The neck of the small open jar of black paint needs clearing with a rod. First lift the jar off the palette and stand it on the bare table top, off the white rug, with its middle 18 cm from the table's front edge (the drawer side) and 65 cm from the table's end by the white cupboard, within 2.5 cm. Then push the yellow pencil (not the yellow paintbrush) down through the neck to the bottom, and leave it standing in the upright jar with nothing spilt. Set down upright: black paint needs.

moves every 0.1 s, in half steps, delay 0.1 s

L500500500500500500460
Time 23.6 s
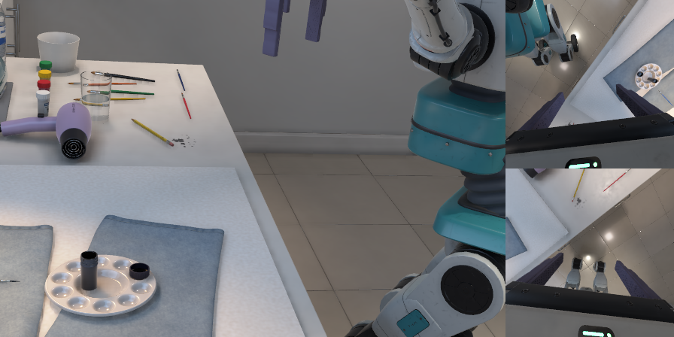C524 R535595669500600500556500583128e593551710 L525593583500600501444501417128e554540515

L500500498500498500460
L498502496500496500460
L493504493502494500500
L489506487502488498460
L486508481502482498460
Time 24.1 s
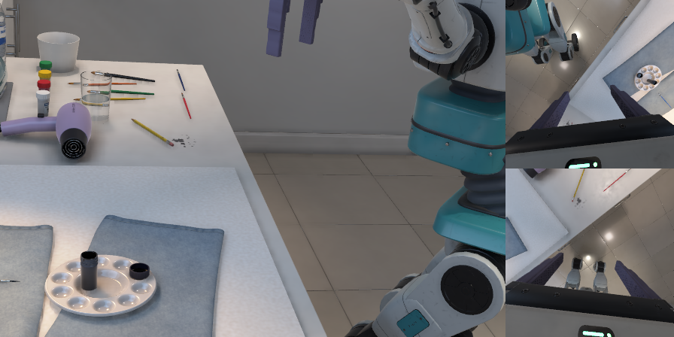C524 R535595669500600500556500583128e593551710 L524593582500600502447502415090e554541515

L481510476502478498500
L477512470504474496500
L472516465504470496500e508522483
L470516463504466496500e523506486
L470514463504464498500e525502487
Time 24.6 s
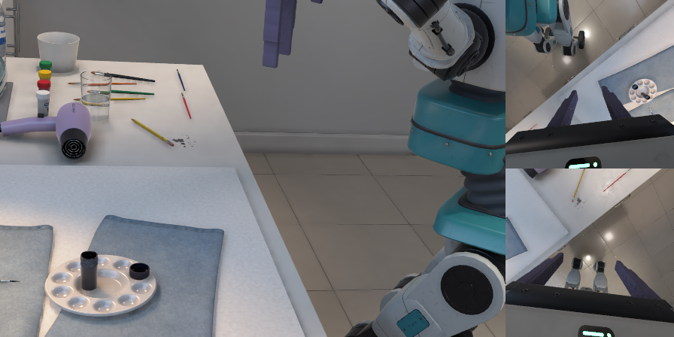C524 R535595669500600500556500583128e593551710 L517597574503600506469506405060e554548510

L470514463504464498500e519506488
L468516461504464496500
L468516461504464496500
L470518463502464496500
L470518463502464498500
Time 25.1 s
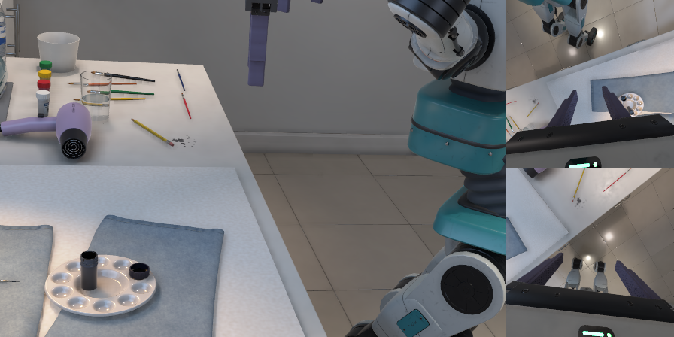C524 R535595669500600500556500583128e593551710 L509601564504599512504511401060e559550507

L468518463504466498500
L468518463504466496500
L468520463504464496500
L466520463504464498500
L466518463504464498500
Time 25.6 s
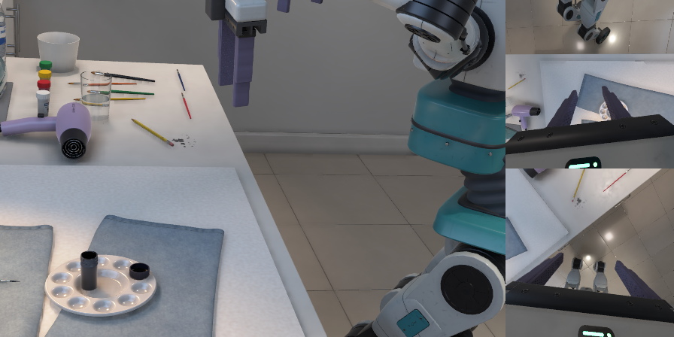C524 R535595669500600500556500583128e593551710 L500606554504599517537514408060e562551505

L468518463504464496500
L468520463504464496500
L468522465504466496500
L468522465504466496500
L466520465504464498500
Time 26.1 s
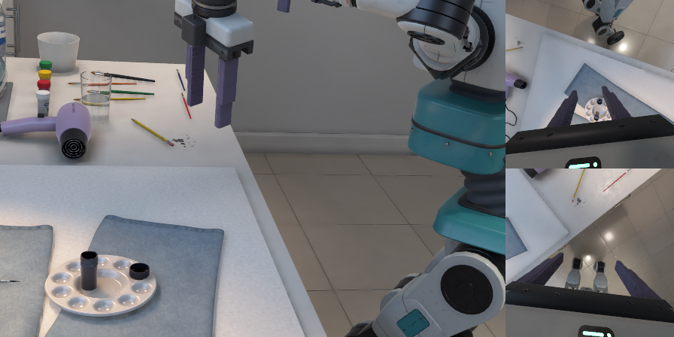C524 R535595669500600500556500583128e593551710 L491612543502598522566515427060e561552505

L466520463504464498500
L466522463504464498500
L466524465504464496500
L466524467504464496500
L468524465504464496500
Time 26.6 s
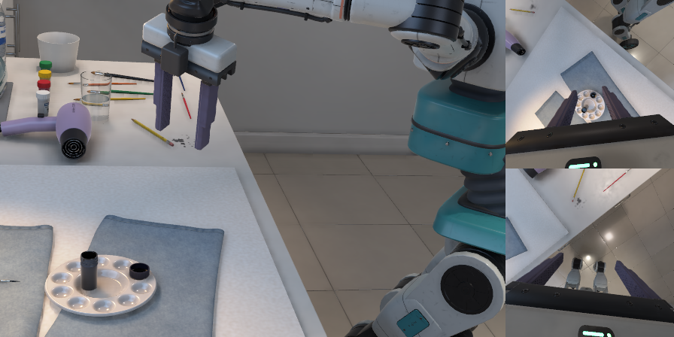C524 R535595669500600500556500583128e593551710 L482618534497596526588515454060e559554505

L468526465504464498500
L464528468504466498500
L464528468504466496500
L465530470504464496500
L467530469504464496500
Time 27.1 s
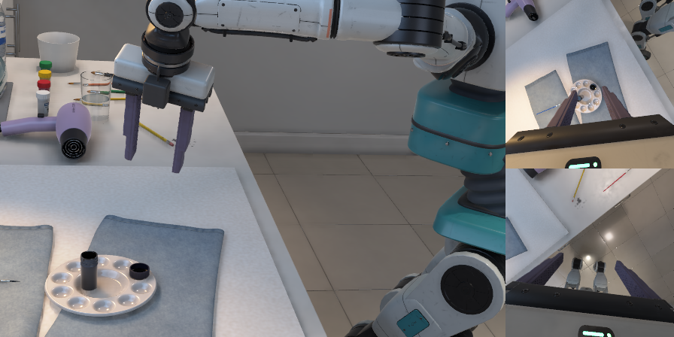C524 R535595669500600500556500583128e593551710 L473625524492596528598512487060e554558506

L469532471504464496500
L467534473504464498500
L467536473504464498500
L467536475504464498500
L470538479504464496500
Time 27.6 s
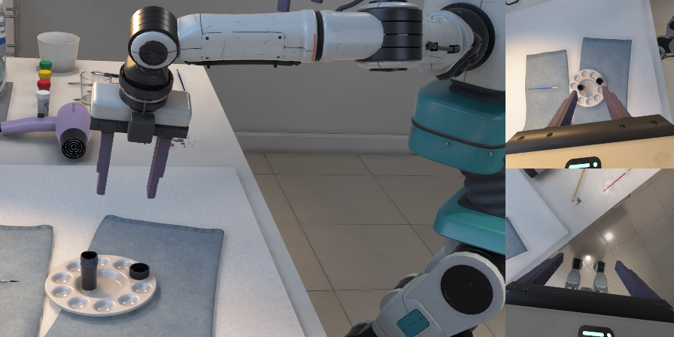C524 R535595669500600500556500583128e593551710 L464635516486595529597508521060e548564507

L470542483504464496500
L470544487504466496500
L475542491502468498500
L481536496502472498500
L486528501502478498500
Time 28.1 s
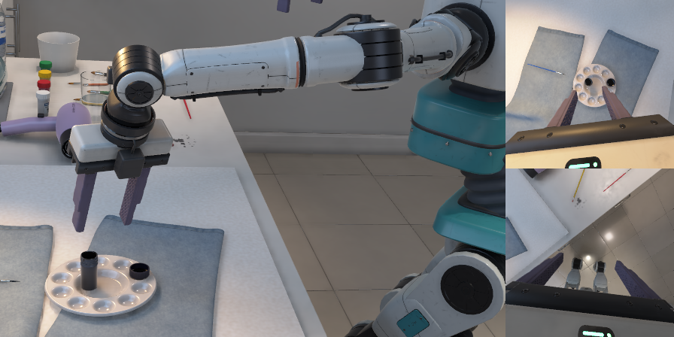C524 R535595669500600500556500583128e593551710 L457646512481594527586503551060e543571508

L490524503502482498500
L494518503502488500500
L496510502500492500500
L496504502
L498502500500498500500
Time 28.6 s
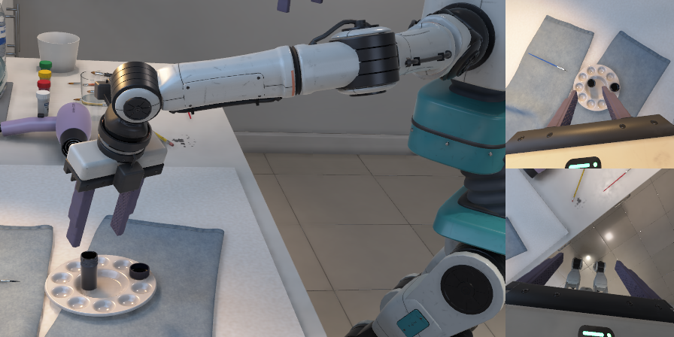C524 R535595669500600500556500583128e593551710 L455651513479594526578501562060e542573509

hold
hold
hold
L500504502
L500508504
L499516508
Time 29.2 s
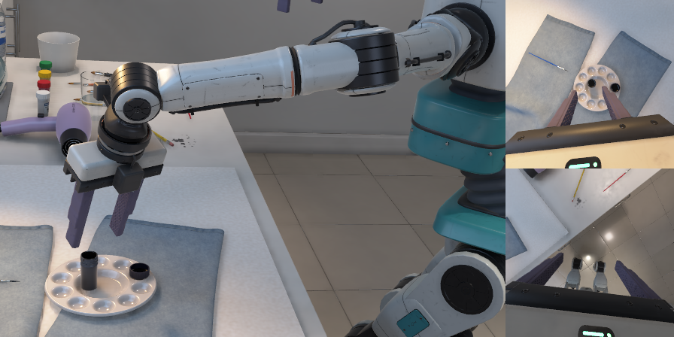C524 R535595669500600500556500583128e593551710 L455652513478594526578501563060e542574509

L497524510
L495534513
L493540515
L492542515
L492542517
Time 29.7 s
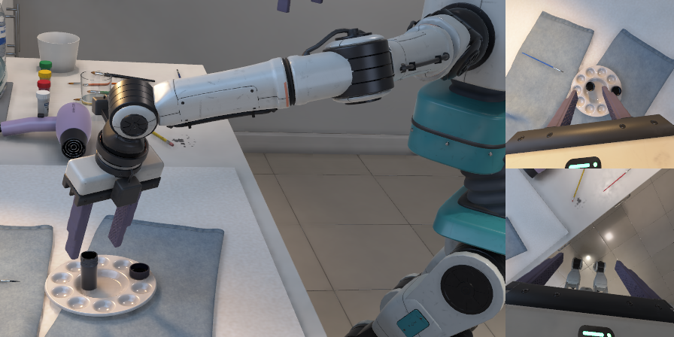C524 R535595669500600500556500583128e593551710 L454659516479594526578501563060e540577510

L493542515
L491540513
L491534511
L493528509
L497518506
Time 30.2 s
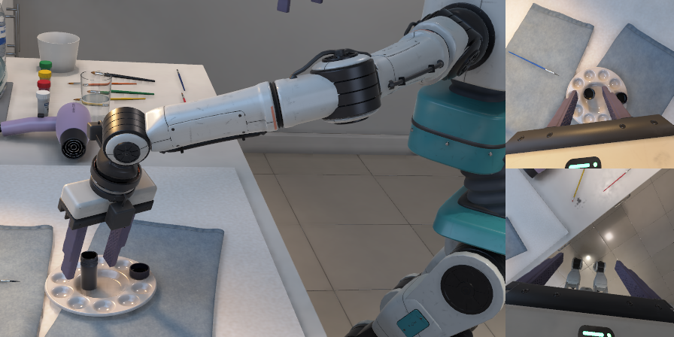C524 R535595669500600500556500583128e593551710 L451670520479594526578501562060e538585512

L498510504
L498504500
hold
L500500500
hold
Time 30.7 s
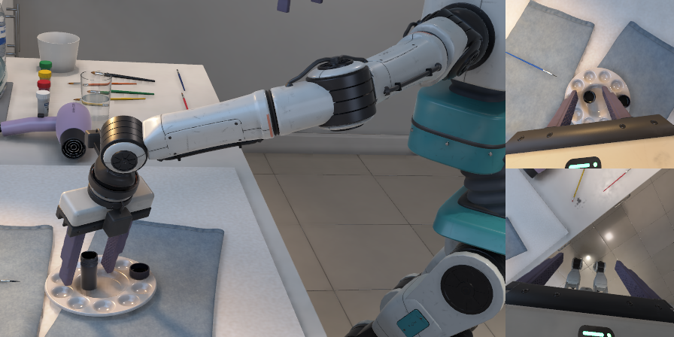C524 R535595669500600500556500583128e593551710 L451673521478594526578501563060e537587512

L500500500500500500496
L500500500
hold
L500500500500500500496
hold
L500500500500500500496
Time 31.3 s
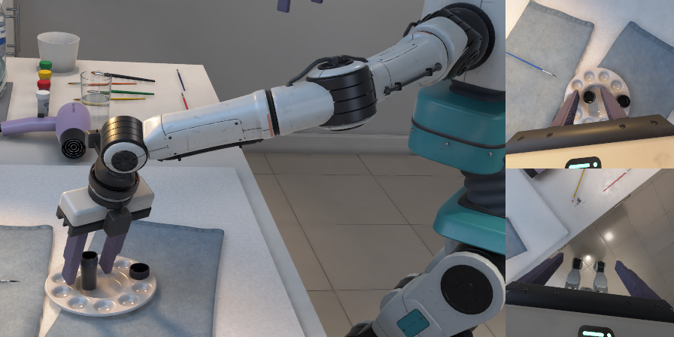C524 R535595669500600500556500583128e593551710 L451673521478594526578501563052e537587512

hold
L500500500500500500496
hold
L500500500500500500496
hold
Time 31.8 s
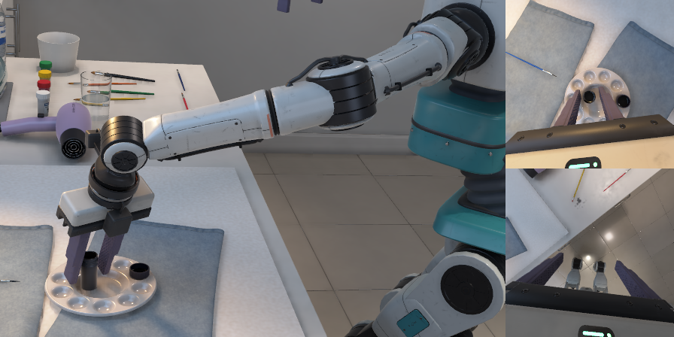C524 R535595669500600500556500583128e593551710 L451673521478594526578501563044e537587512

L500500500500500500496
hold
L500500500500500500496
hold
L500500500500500500496
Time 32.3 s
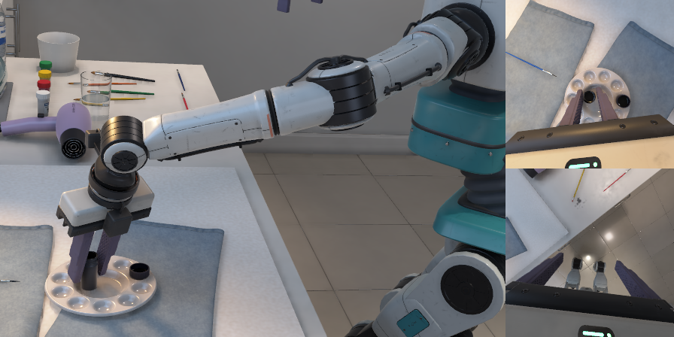C524 R535595669500600500556500583128e593551710 L451673521478594526578501563032e537587512

hold
L500500500500500500496
hold
L500500500500500500496
hold
L500500500500500500496
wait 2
L500498500
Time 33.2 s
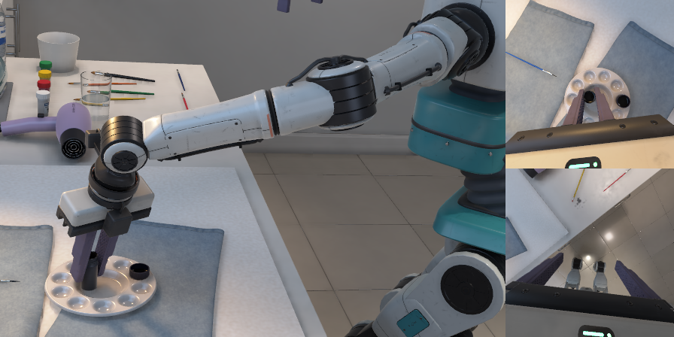C524 R535595669500600500556500583128e593551710 L451673521479594526578501563024e537587512

L500494500
L500488500
L500482500
L500478502
L500474504
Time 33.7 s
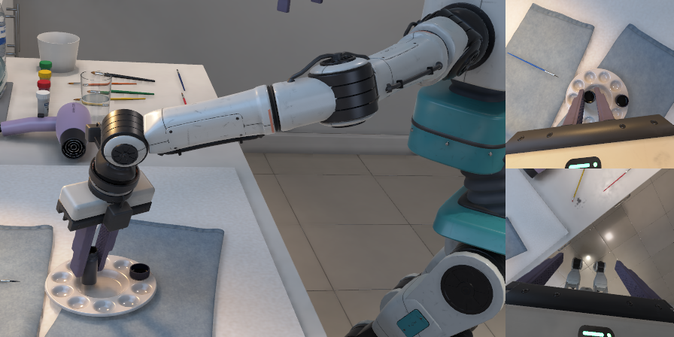C524 R535595669500600500556500583128e593551710 L451670521478594526578501563024e537586512

L501470510
L502466518
L505466528
L506468536
L505472548
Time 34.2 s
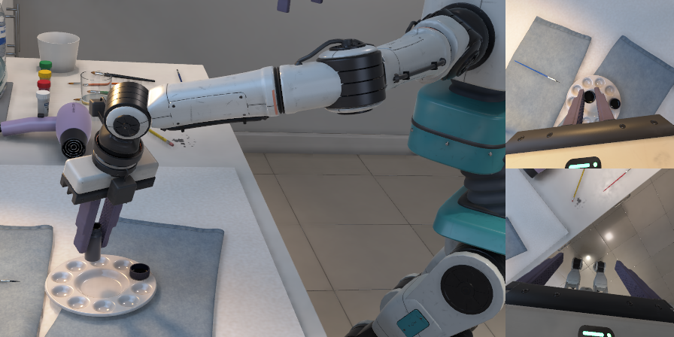C524 R535595669500600500556500583128e593551710 L451661526478594525578501563024e539580510

L506476558
L509480565
L509482569
L510486577
L511490585
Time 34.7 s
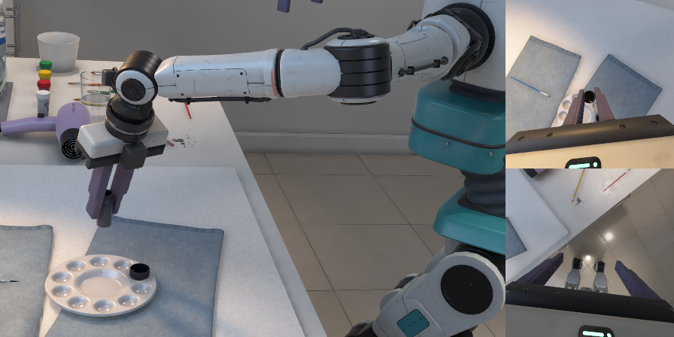C524 R535595669500600500556500583128e593551710 L453655543478594525578501563024e540577510

L511490589
L511490589
L509492590
L510494592
L510496592
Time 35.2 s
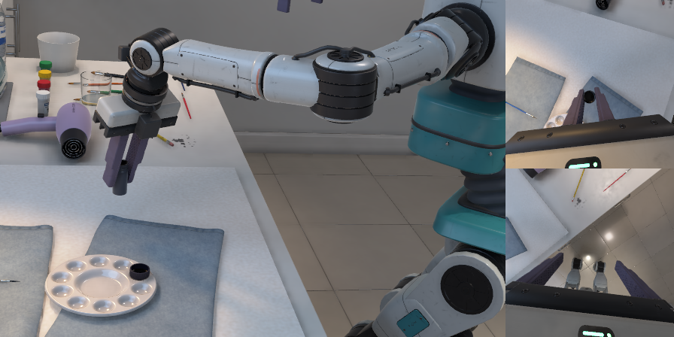C524 R535595669500600500556500583128e593551710 L456653567478594525578501563024e537584512

L509498590
L512498591
L512500593
L510502592
L512502591
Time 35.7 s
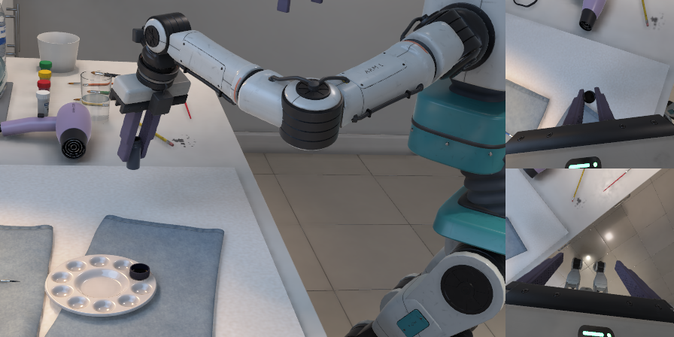C524 R535595669500600500556500583128e593551710 L459653592479594525578501563024e529599522

L512502591
L512506591
L512508591
L510508592
L510508592
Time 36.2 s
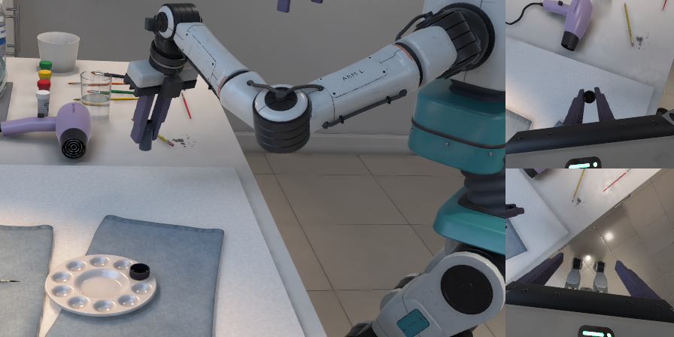C524 R535595669500600500556500583128e593551710 L462654617479594525578501563024e520608540

L511510589
L511512587
L509512586
L510514579
L510516573
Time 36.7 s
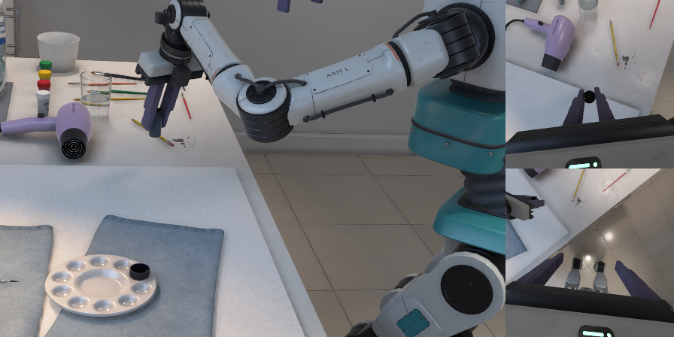C524 R535595669500600500556500583128e593551710 L464657642479594525578501563024e515612560

L509518567
L508520561
L506524554
L505528544
L504530534
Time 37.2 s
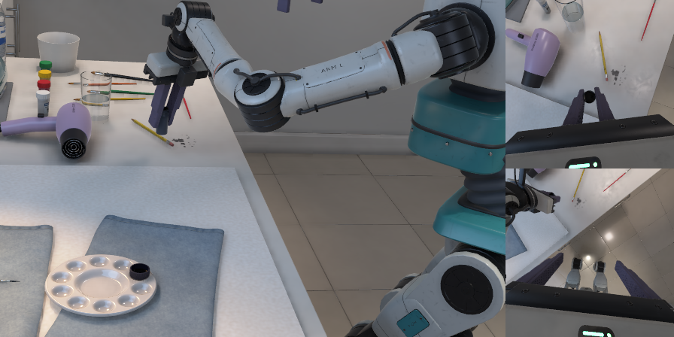C524 R535595669500600500556500583128e593551710 L466663658479594525578501563024e515614575

L502532524
L502530516
L503528508
L500524504
L500520500
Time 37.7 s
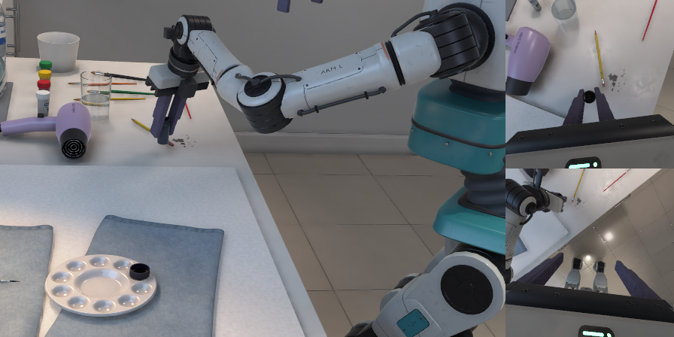C524 R535595669500600500556500583128e593551710 L467671663479594526578501563024e517617580

L500512500
L500506500
hold
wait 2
L500502500
hold
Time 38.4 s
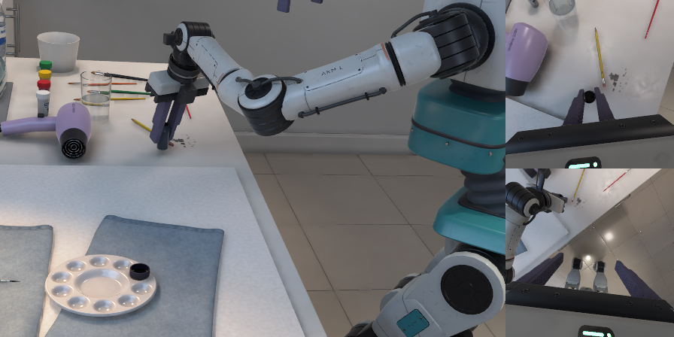C524 R535595669500600500556500583128e593551710 L467674663478594526578501563024e517618580

L502504500
L502504500
L500504500
L498504500
L500506500
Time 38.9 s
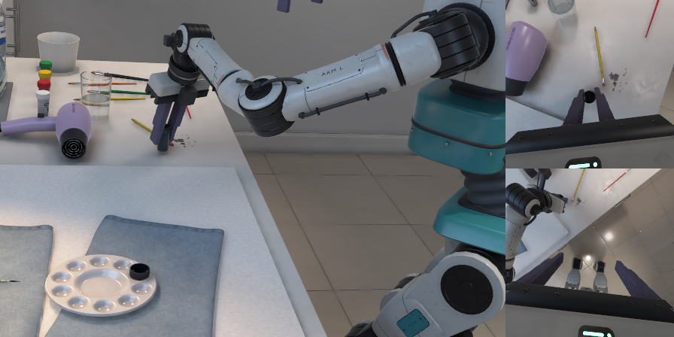C524 R535595669500600500556500583128e593551710 L467675663478594526578501563024e517618580

L500506500
L500504500
L500504500
L500504500
L500504500
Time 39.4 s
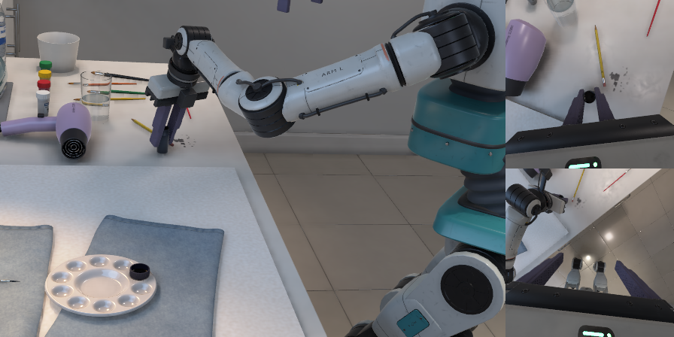C524 R535595669500600500556500583128e593551710 L467676663479594526578501563024e518619580

L500504500
L500506500
L500508498
L500500500
hold
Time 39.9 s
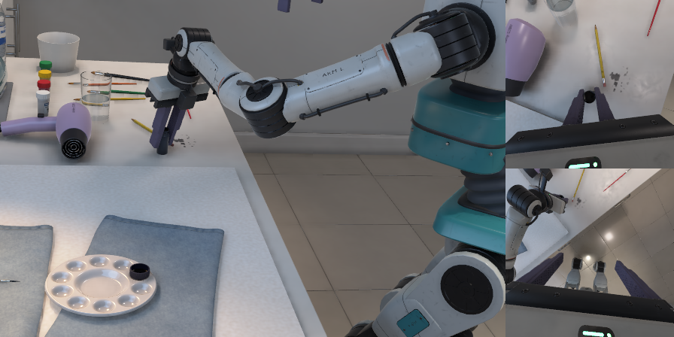C524 R535595669500600500556500583128e593551710 L467677664478594526578501562024e518619580

L500500500
hold
hold
hold
L500500500500500500518
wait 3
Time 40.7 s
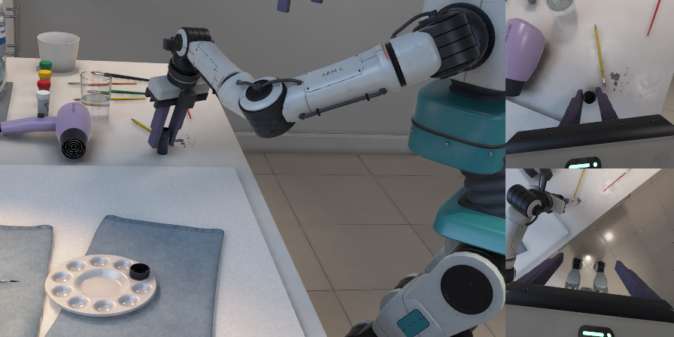C524 R535595669500600500556500583128e593551710 L467677664478594526578501563042e518619580

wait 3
L496498504
L491494511
L490492515
L486492520
L483490526498500498500
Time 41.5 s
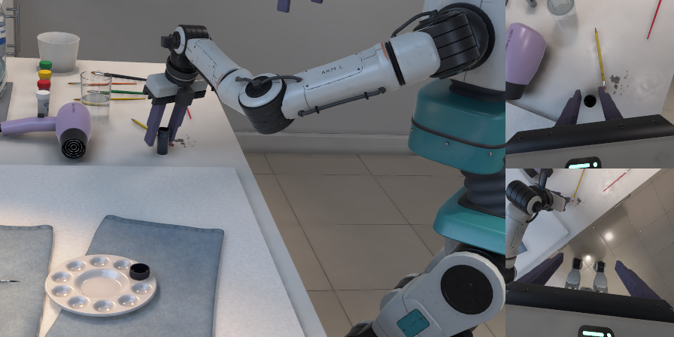C524 R535595669500600500556500583128e593551710 L465676665479594526578501562042e517618583

L481492530
L483492532
L487492533
L492494537
L502498536498500500500
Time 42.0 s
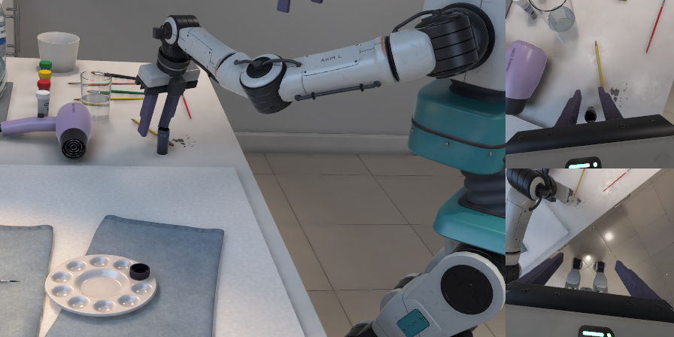C524 R535595669500600500556500583128e593551710 L461673673480595525578500562042e518612595

L508502535
L511510531
L514516523500500500500
L511520513
L507520507
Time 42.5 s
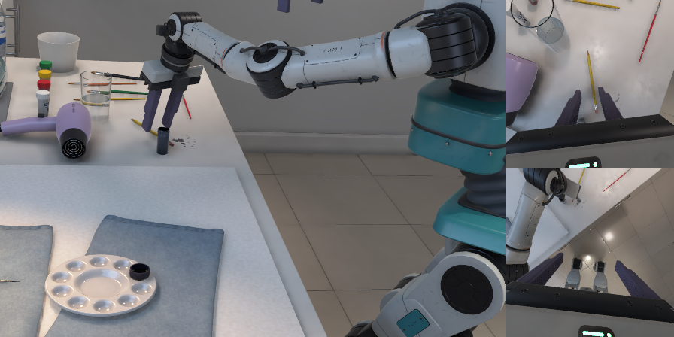C524 R535595669500600500556500583128e593551710 L463675682480595524578501562042e520609605

L502516504
L502508502
L500504500
hold
L500500500
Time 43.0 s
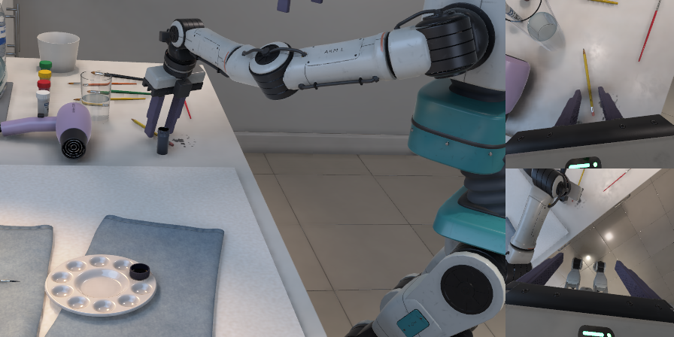C524 R535595669500600500556500583128e593551710 L464679683480595524578501562042e522610606

L502498500500500498500
hold
hold
hold
L500502500
hold
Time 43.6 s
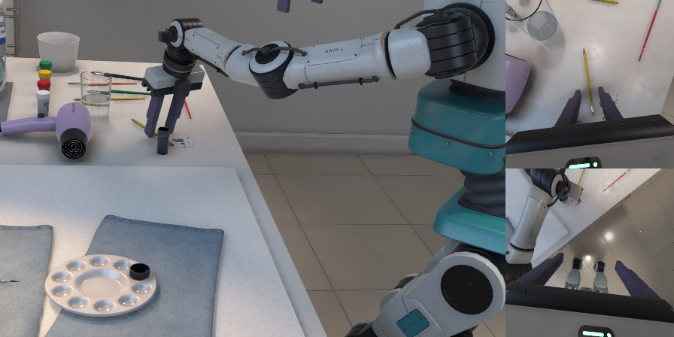C524 R535595669500600500556500583128e593551710 L464679683481595524578500562042e522610606

L500504500
hold
L500502500
L500502500
L500504500
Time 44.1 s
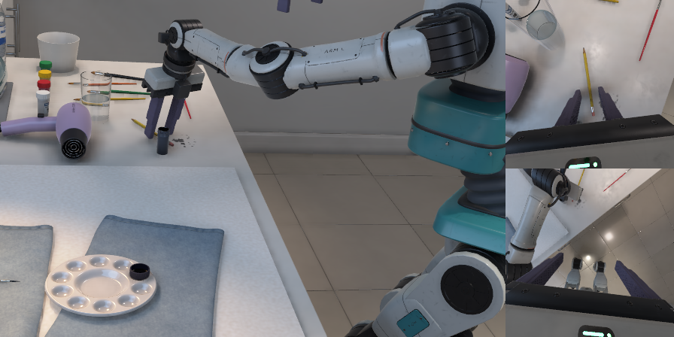C524 R535595669500600500556500583128e593551710 L464679683481595524578500562042e522610607

hold
L500502500
L500502500
L500504500
hold
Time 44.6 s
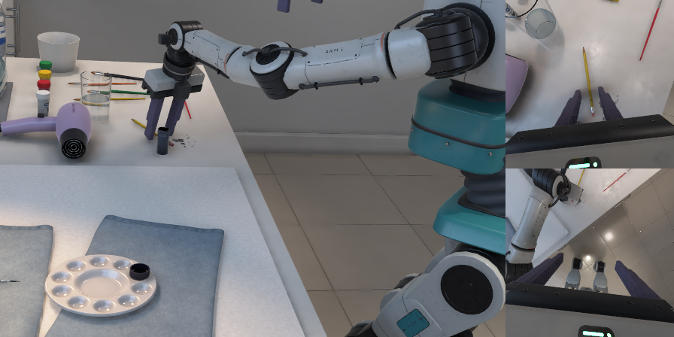C524 R535595669500600500556500583128e593551710 L464680683481595524578500562042e522610607

L500502500
L500502500
L500504500
hold
L500500500
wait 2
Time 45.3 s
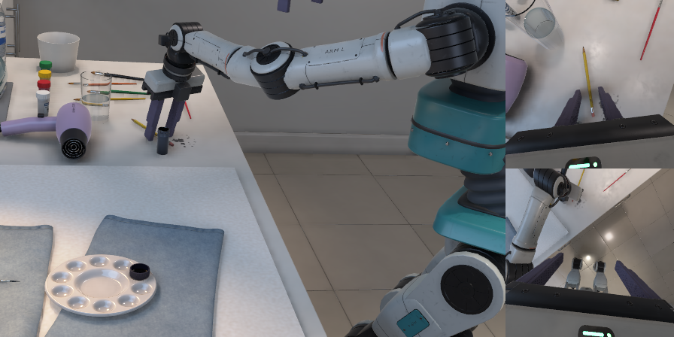C524 R535595669500600500556500583128e593551710 L464681683481595523578500562042e522610607

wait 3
L500500500500500500460
L500500500500500500460
L500500500500500500460
hold
hold
L500500500500500500478
hold
hold
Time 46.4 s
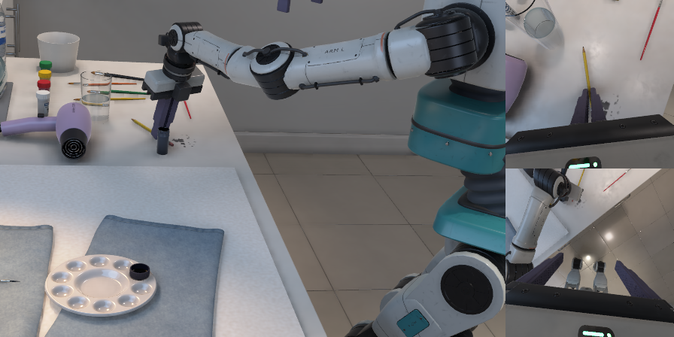C524 R535595669500600500556500583128e593551710 L464681683481595523578500562006e522610607

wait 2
L500498500
L500494500
L498488500
L500482500500498498500
L502476500501494494500
L504472498503490492500
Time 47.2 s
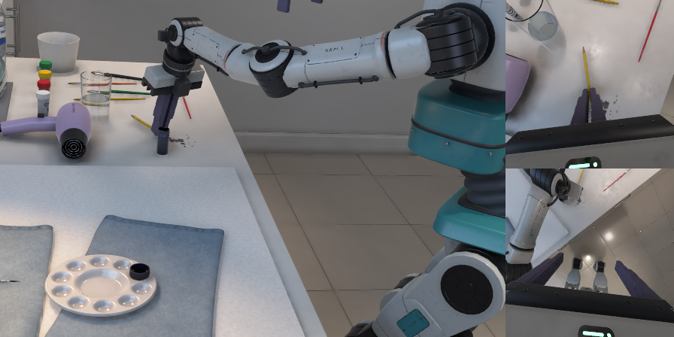C524 R535595669500600500556500583128e593551710 L464677683482595523577499563006e522610607

L506466497505488487500
L506460499505486485500
L508456497504484483500
L512454495506482479500
L511450493508478477500
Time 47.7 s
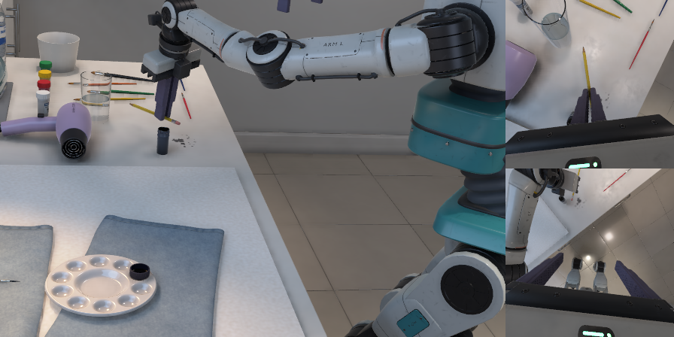C524 R535595669500600500556500583128e593551710 L466667682491596526567487573006e520605606

L513450491507474475500
L513452491509474475500
L515456490509474473500
L515458488509474473500
L515460490509476473500
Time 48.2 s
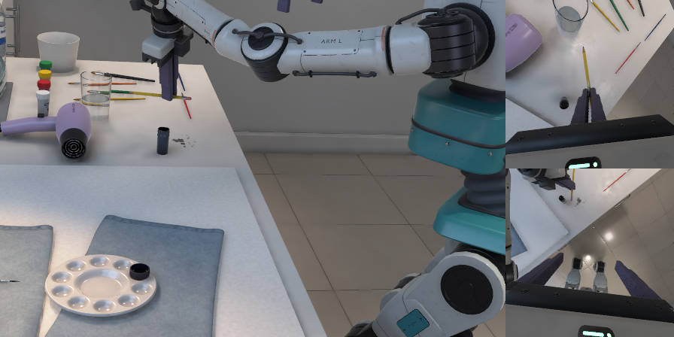C524 R535595669500600500556500583128e593551710 L470654680507594534542467584006e517601603

L513462489507476473500
L513462487507474473500
L513464487509474475500
L511470487509474475500
L509472487509476473500
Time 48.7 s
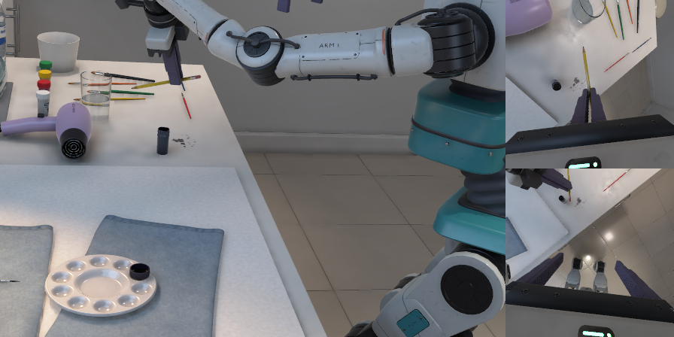C524 R535595669500600500556500583128e593551710 L473644677519587545511452587006e514601597

L509472487509476473500
L507474487507474473500
L505476485507474475500e502522478
L505478485509476475500
L505482485509476473500
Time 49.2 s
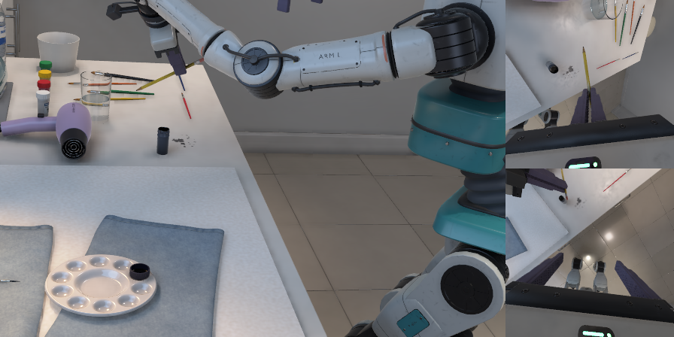C524 R535595669500600500556500583128e593551710 L475636673526577558478447581006e514605590

L503484486509474473500
L501484486509474475500
L499486486509474475500
L497488488509476473500
L497490488509476473500
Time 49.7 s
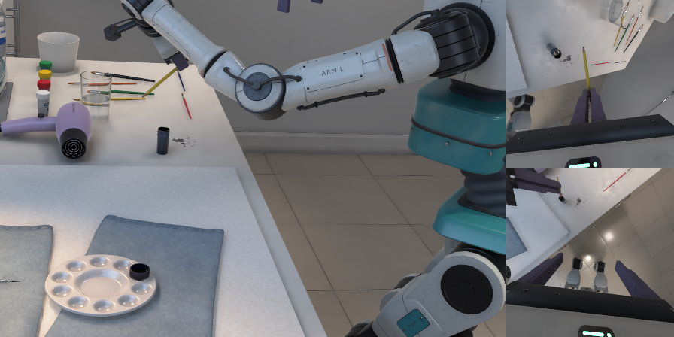C524 R535595669500600500556500583128e593551710 L476632669528564571446449567006e515613582

L495492486509474475500
L493494487509474475500
L493496489509476473500
L491500491509476473500
L491502489507474475500
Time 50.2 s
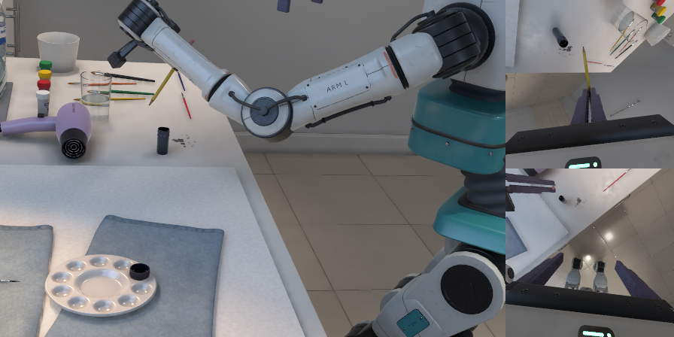C524 R535595669500600500556500583128e593551710 L474630666524551583420461547006e518620575

L491502489507474475500
L491504491509474475500e525536485
L491506493509474475500
L491508493509476475500
L489508493510478477500
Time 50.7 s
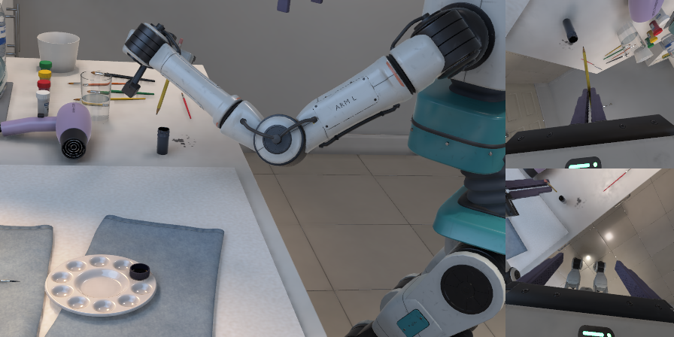C524 R535595669500600500556500583128e593551710 L471631664513539591405480522006e524630570

L491510495508480479500
L494508497506482481500
L494508497505484485500
L496506496505488487500
L498506498503490490500
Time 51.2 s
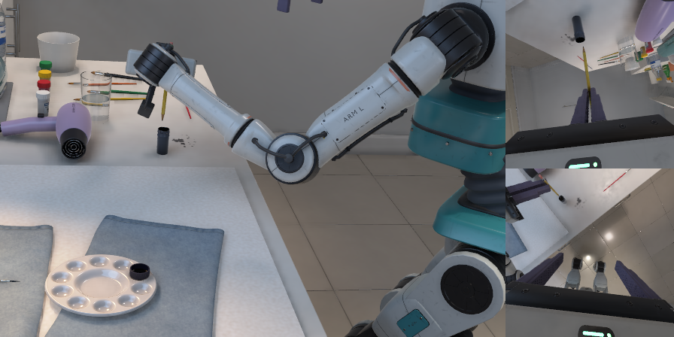C524 R535595669500600500556500583128e593551710 L469633663503532595400496504006e530636567

L498504500501494494500
L498502500502496498500
hold
hold
hold
L500502500
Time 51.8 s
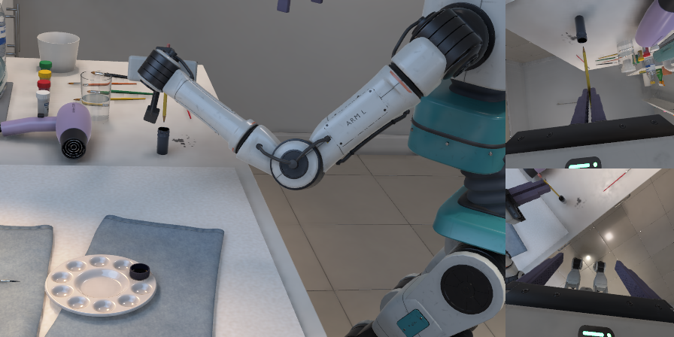C524 R535595669500600500556500583128e593551710 L469633662500530595400500499006e532638566

L500504500
L500508502
L500510502
L500510500
L500512500
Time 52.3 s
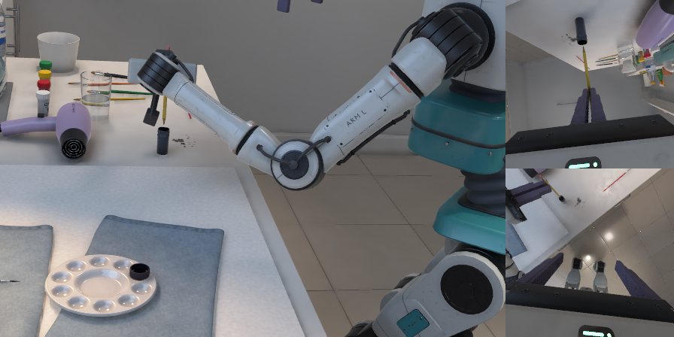C524 R535595669500600500556500583128e593551710 L468635663500530595400500500006e533638566

L500512500
L502512500
L502512500
L500510500
L498510500
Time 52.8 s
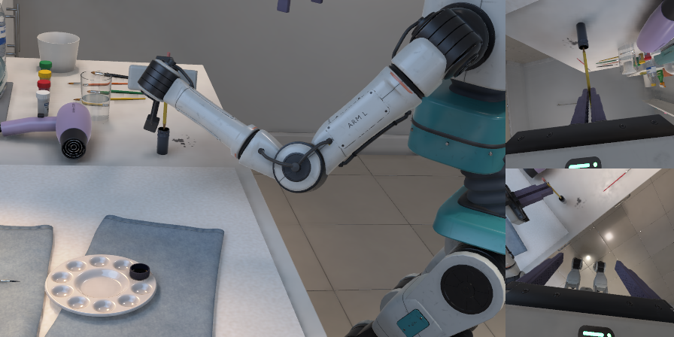C524 R535595669500600500556500583128e593551710 L469638663500530595400500500006e534639566

L498512500
L500512500
L500510500
L500510500
L500512500
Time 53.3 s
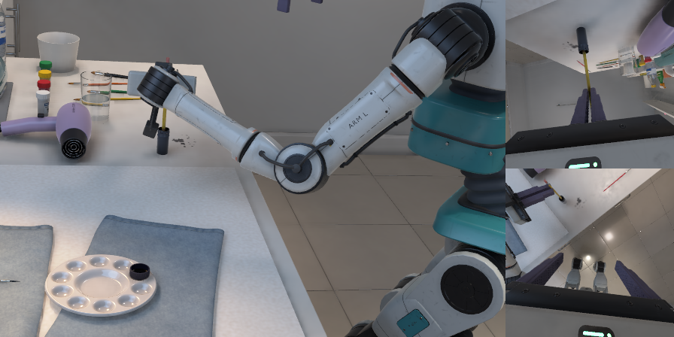C524 R535595669500600500556500583128e593551710 L469641663500530595400500500006e534640566

L500512500
L500512498500500498500
L502512498
L502510500
L500510500
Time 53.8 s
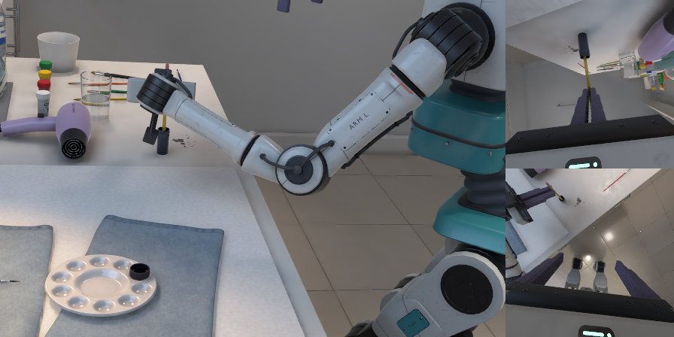C524 R535595669500600500556500583128e593551710 L469645662500530595400501500006e535640566

L500512500
L500512500
L500512500
L500512500
L500510500
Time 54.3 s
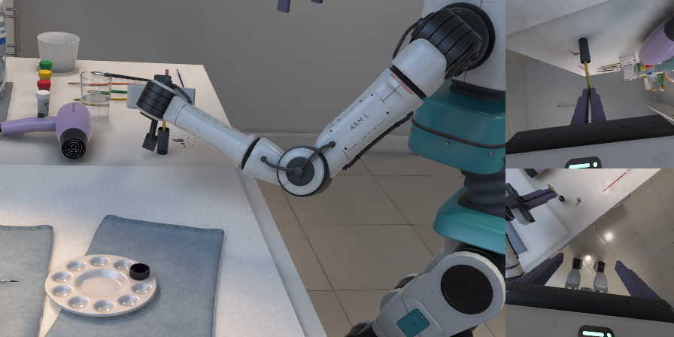C524 R535595669500600500556500583128e593551710 L469648662500530595400501500006e536641566

L500508500
L500508500
L500506500
L500506500
hold
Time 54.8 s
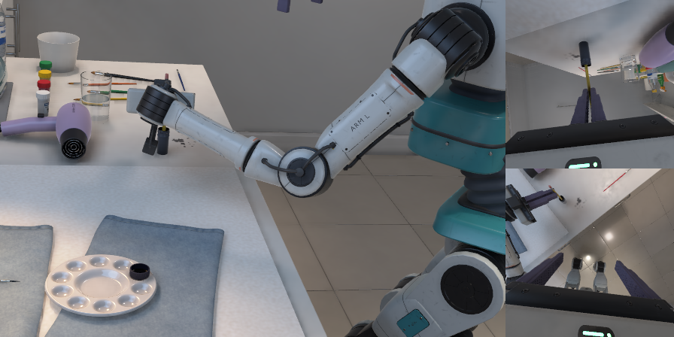C524 R535595669500600500556500583128e593551710 L469650662500530595400501500006e536641566

L500504500
L500506500
L500506500
L500504500e503504508
L500504500
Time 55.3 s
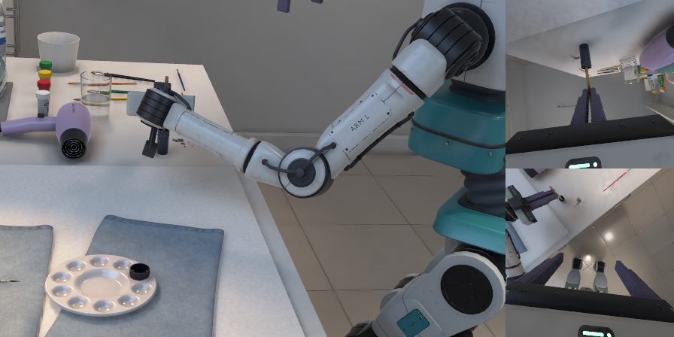C524 R535595669500600500556500583128e593551710 L469651662500530595400501500006e536642567

L500504500
L500506500
hold
L500500500
hold
hold
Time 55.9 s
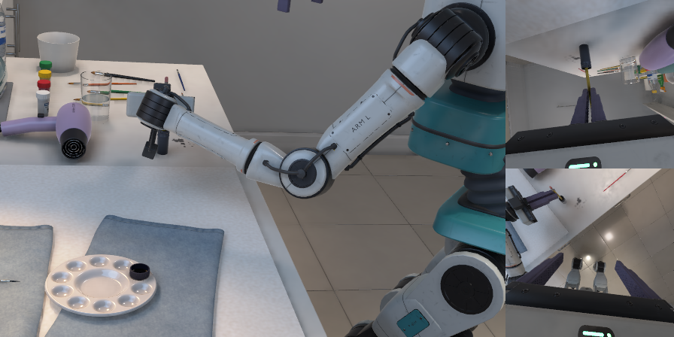C524 R535595669500600500556500583128e593551710 L469651662500530595400501499006e537642568

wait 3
L500500502498500500500
L500500504496500500500
L501500506494500501500
L501500508492500501500
L499502508492500499500
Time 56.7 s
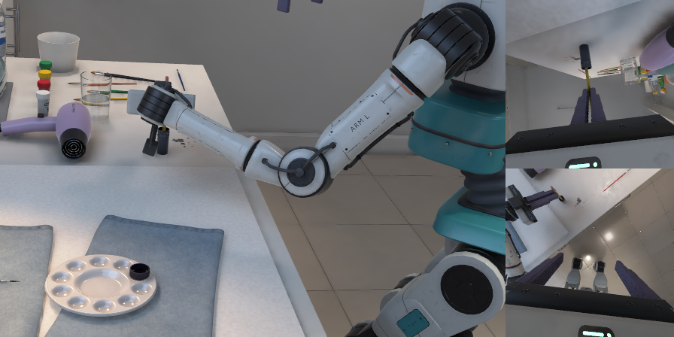C524 R535595669500600500556500583128e593551710 L469651663500533595400501500006e536642568

L499502508492500499500
L501502506492500501500
L500502504
L500500502498500500500
hold
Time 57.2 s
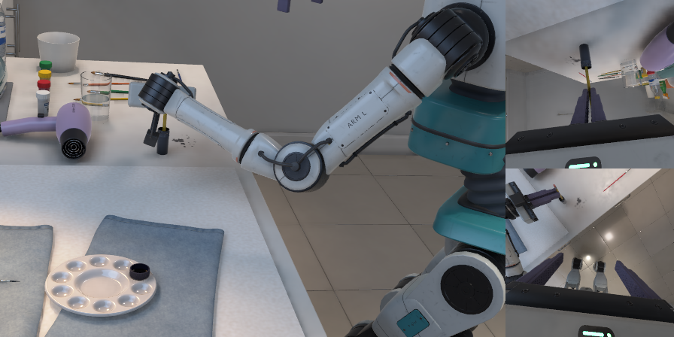C524 R535595669500600500556500583128e593551710 L469652665500539592400501499006e534640568

hold
L500500500500500500540
L500500500500500500540
L500500500500500500540
L500500500500500500540
hold
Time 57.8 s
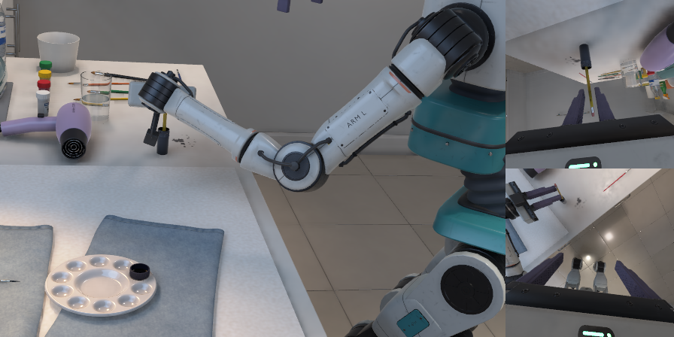C524 R535595669500600500556500583128e593551710 L469652665500539592400501499036e534640568

hold
hold
hold
L500498496500500500540
L501494488500500500540
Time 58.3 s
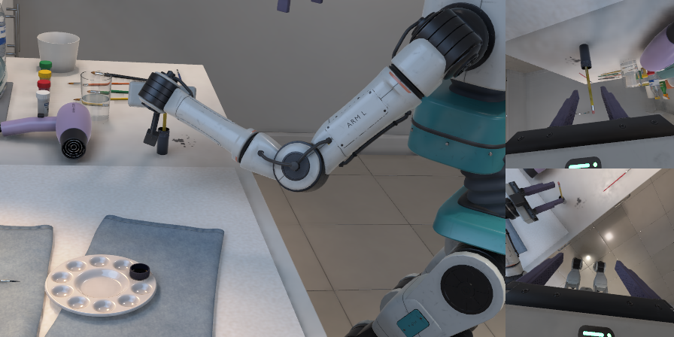C524 R535595669500600500556500583128e593551710 L469652665500539592400501499064e534640568

L499486476500500500540
L500480466500500500533
L499472454
L498464446
L498454446
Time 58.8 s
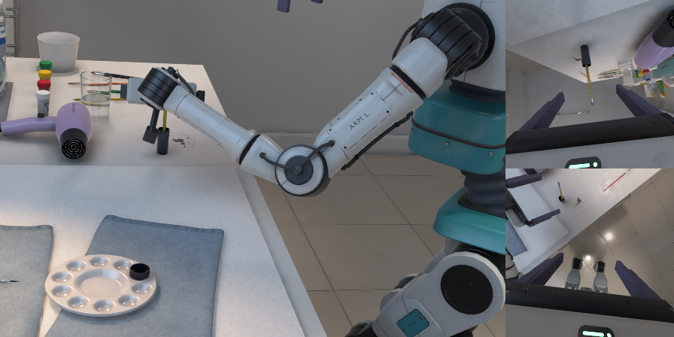C524 R535595669500600500556500583128e593551710 L469646656499539592400501499127e534639562

L501452448
L501450452
L499448456e492486479
L498454464
L499464474
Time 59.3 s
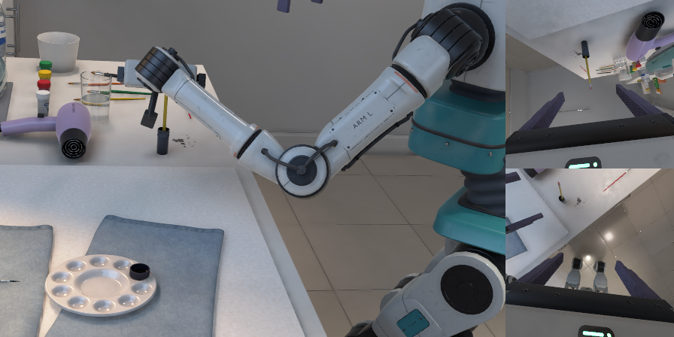C524 R535595669500600500556500583128e593551710 L469633643499539592400501499127e533636553

L500476482
L501486490
L500492496
hold
L500500500
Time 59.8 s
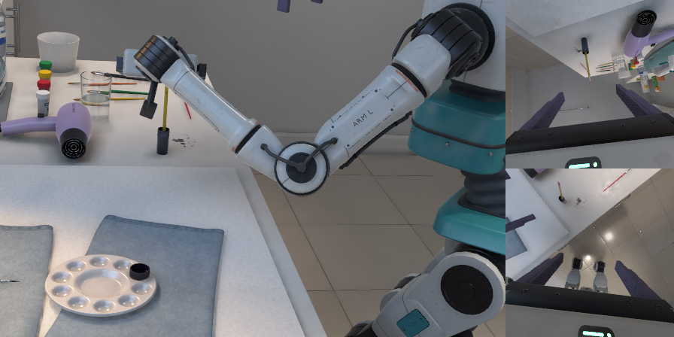C524 R535595669500600500556500583128e593551710 L469628639500539592400501499127e532634551

hold
hold
hold
hold
hold
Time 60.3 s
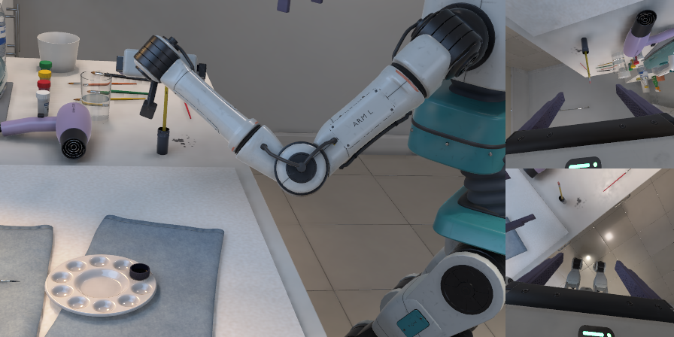C524 R535595669500600500556500583128e593551710 L469628639500539592400501499127e532634551

hold
hold
hold
hold
hold
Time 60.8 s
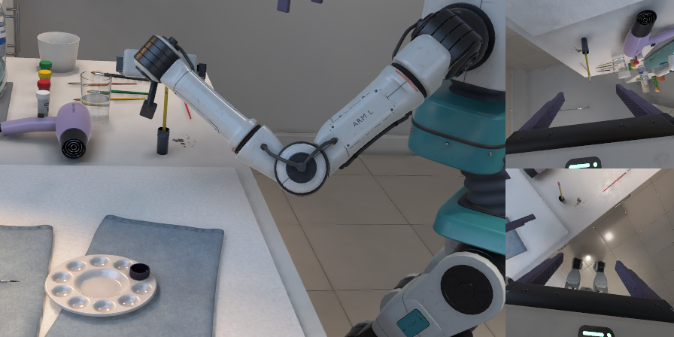C524 R535595669500600500556500583128e593551710 L469628639500539592400501499127e532634551

done
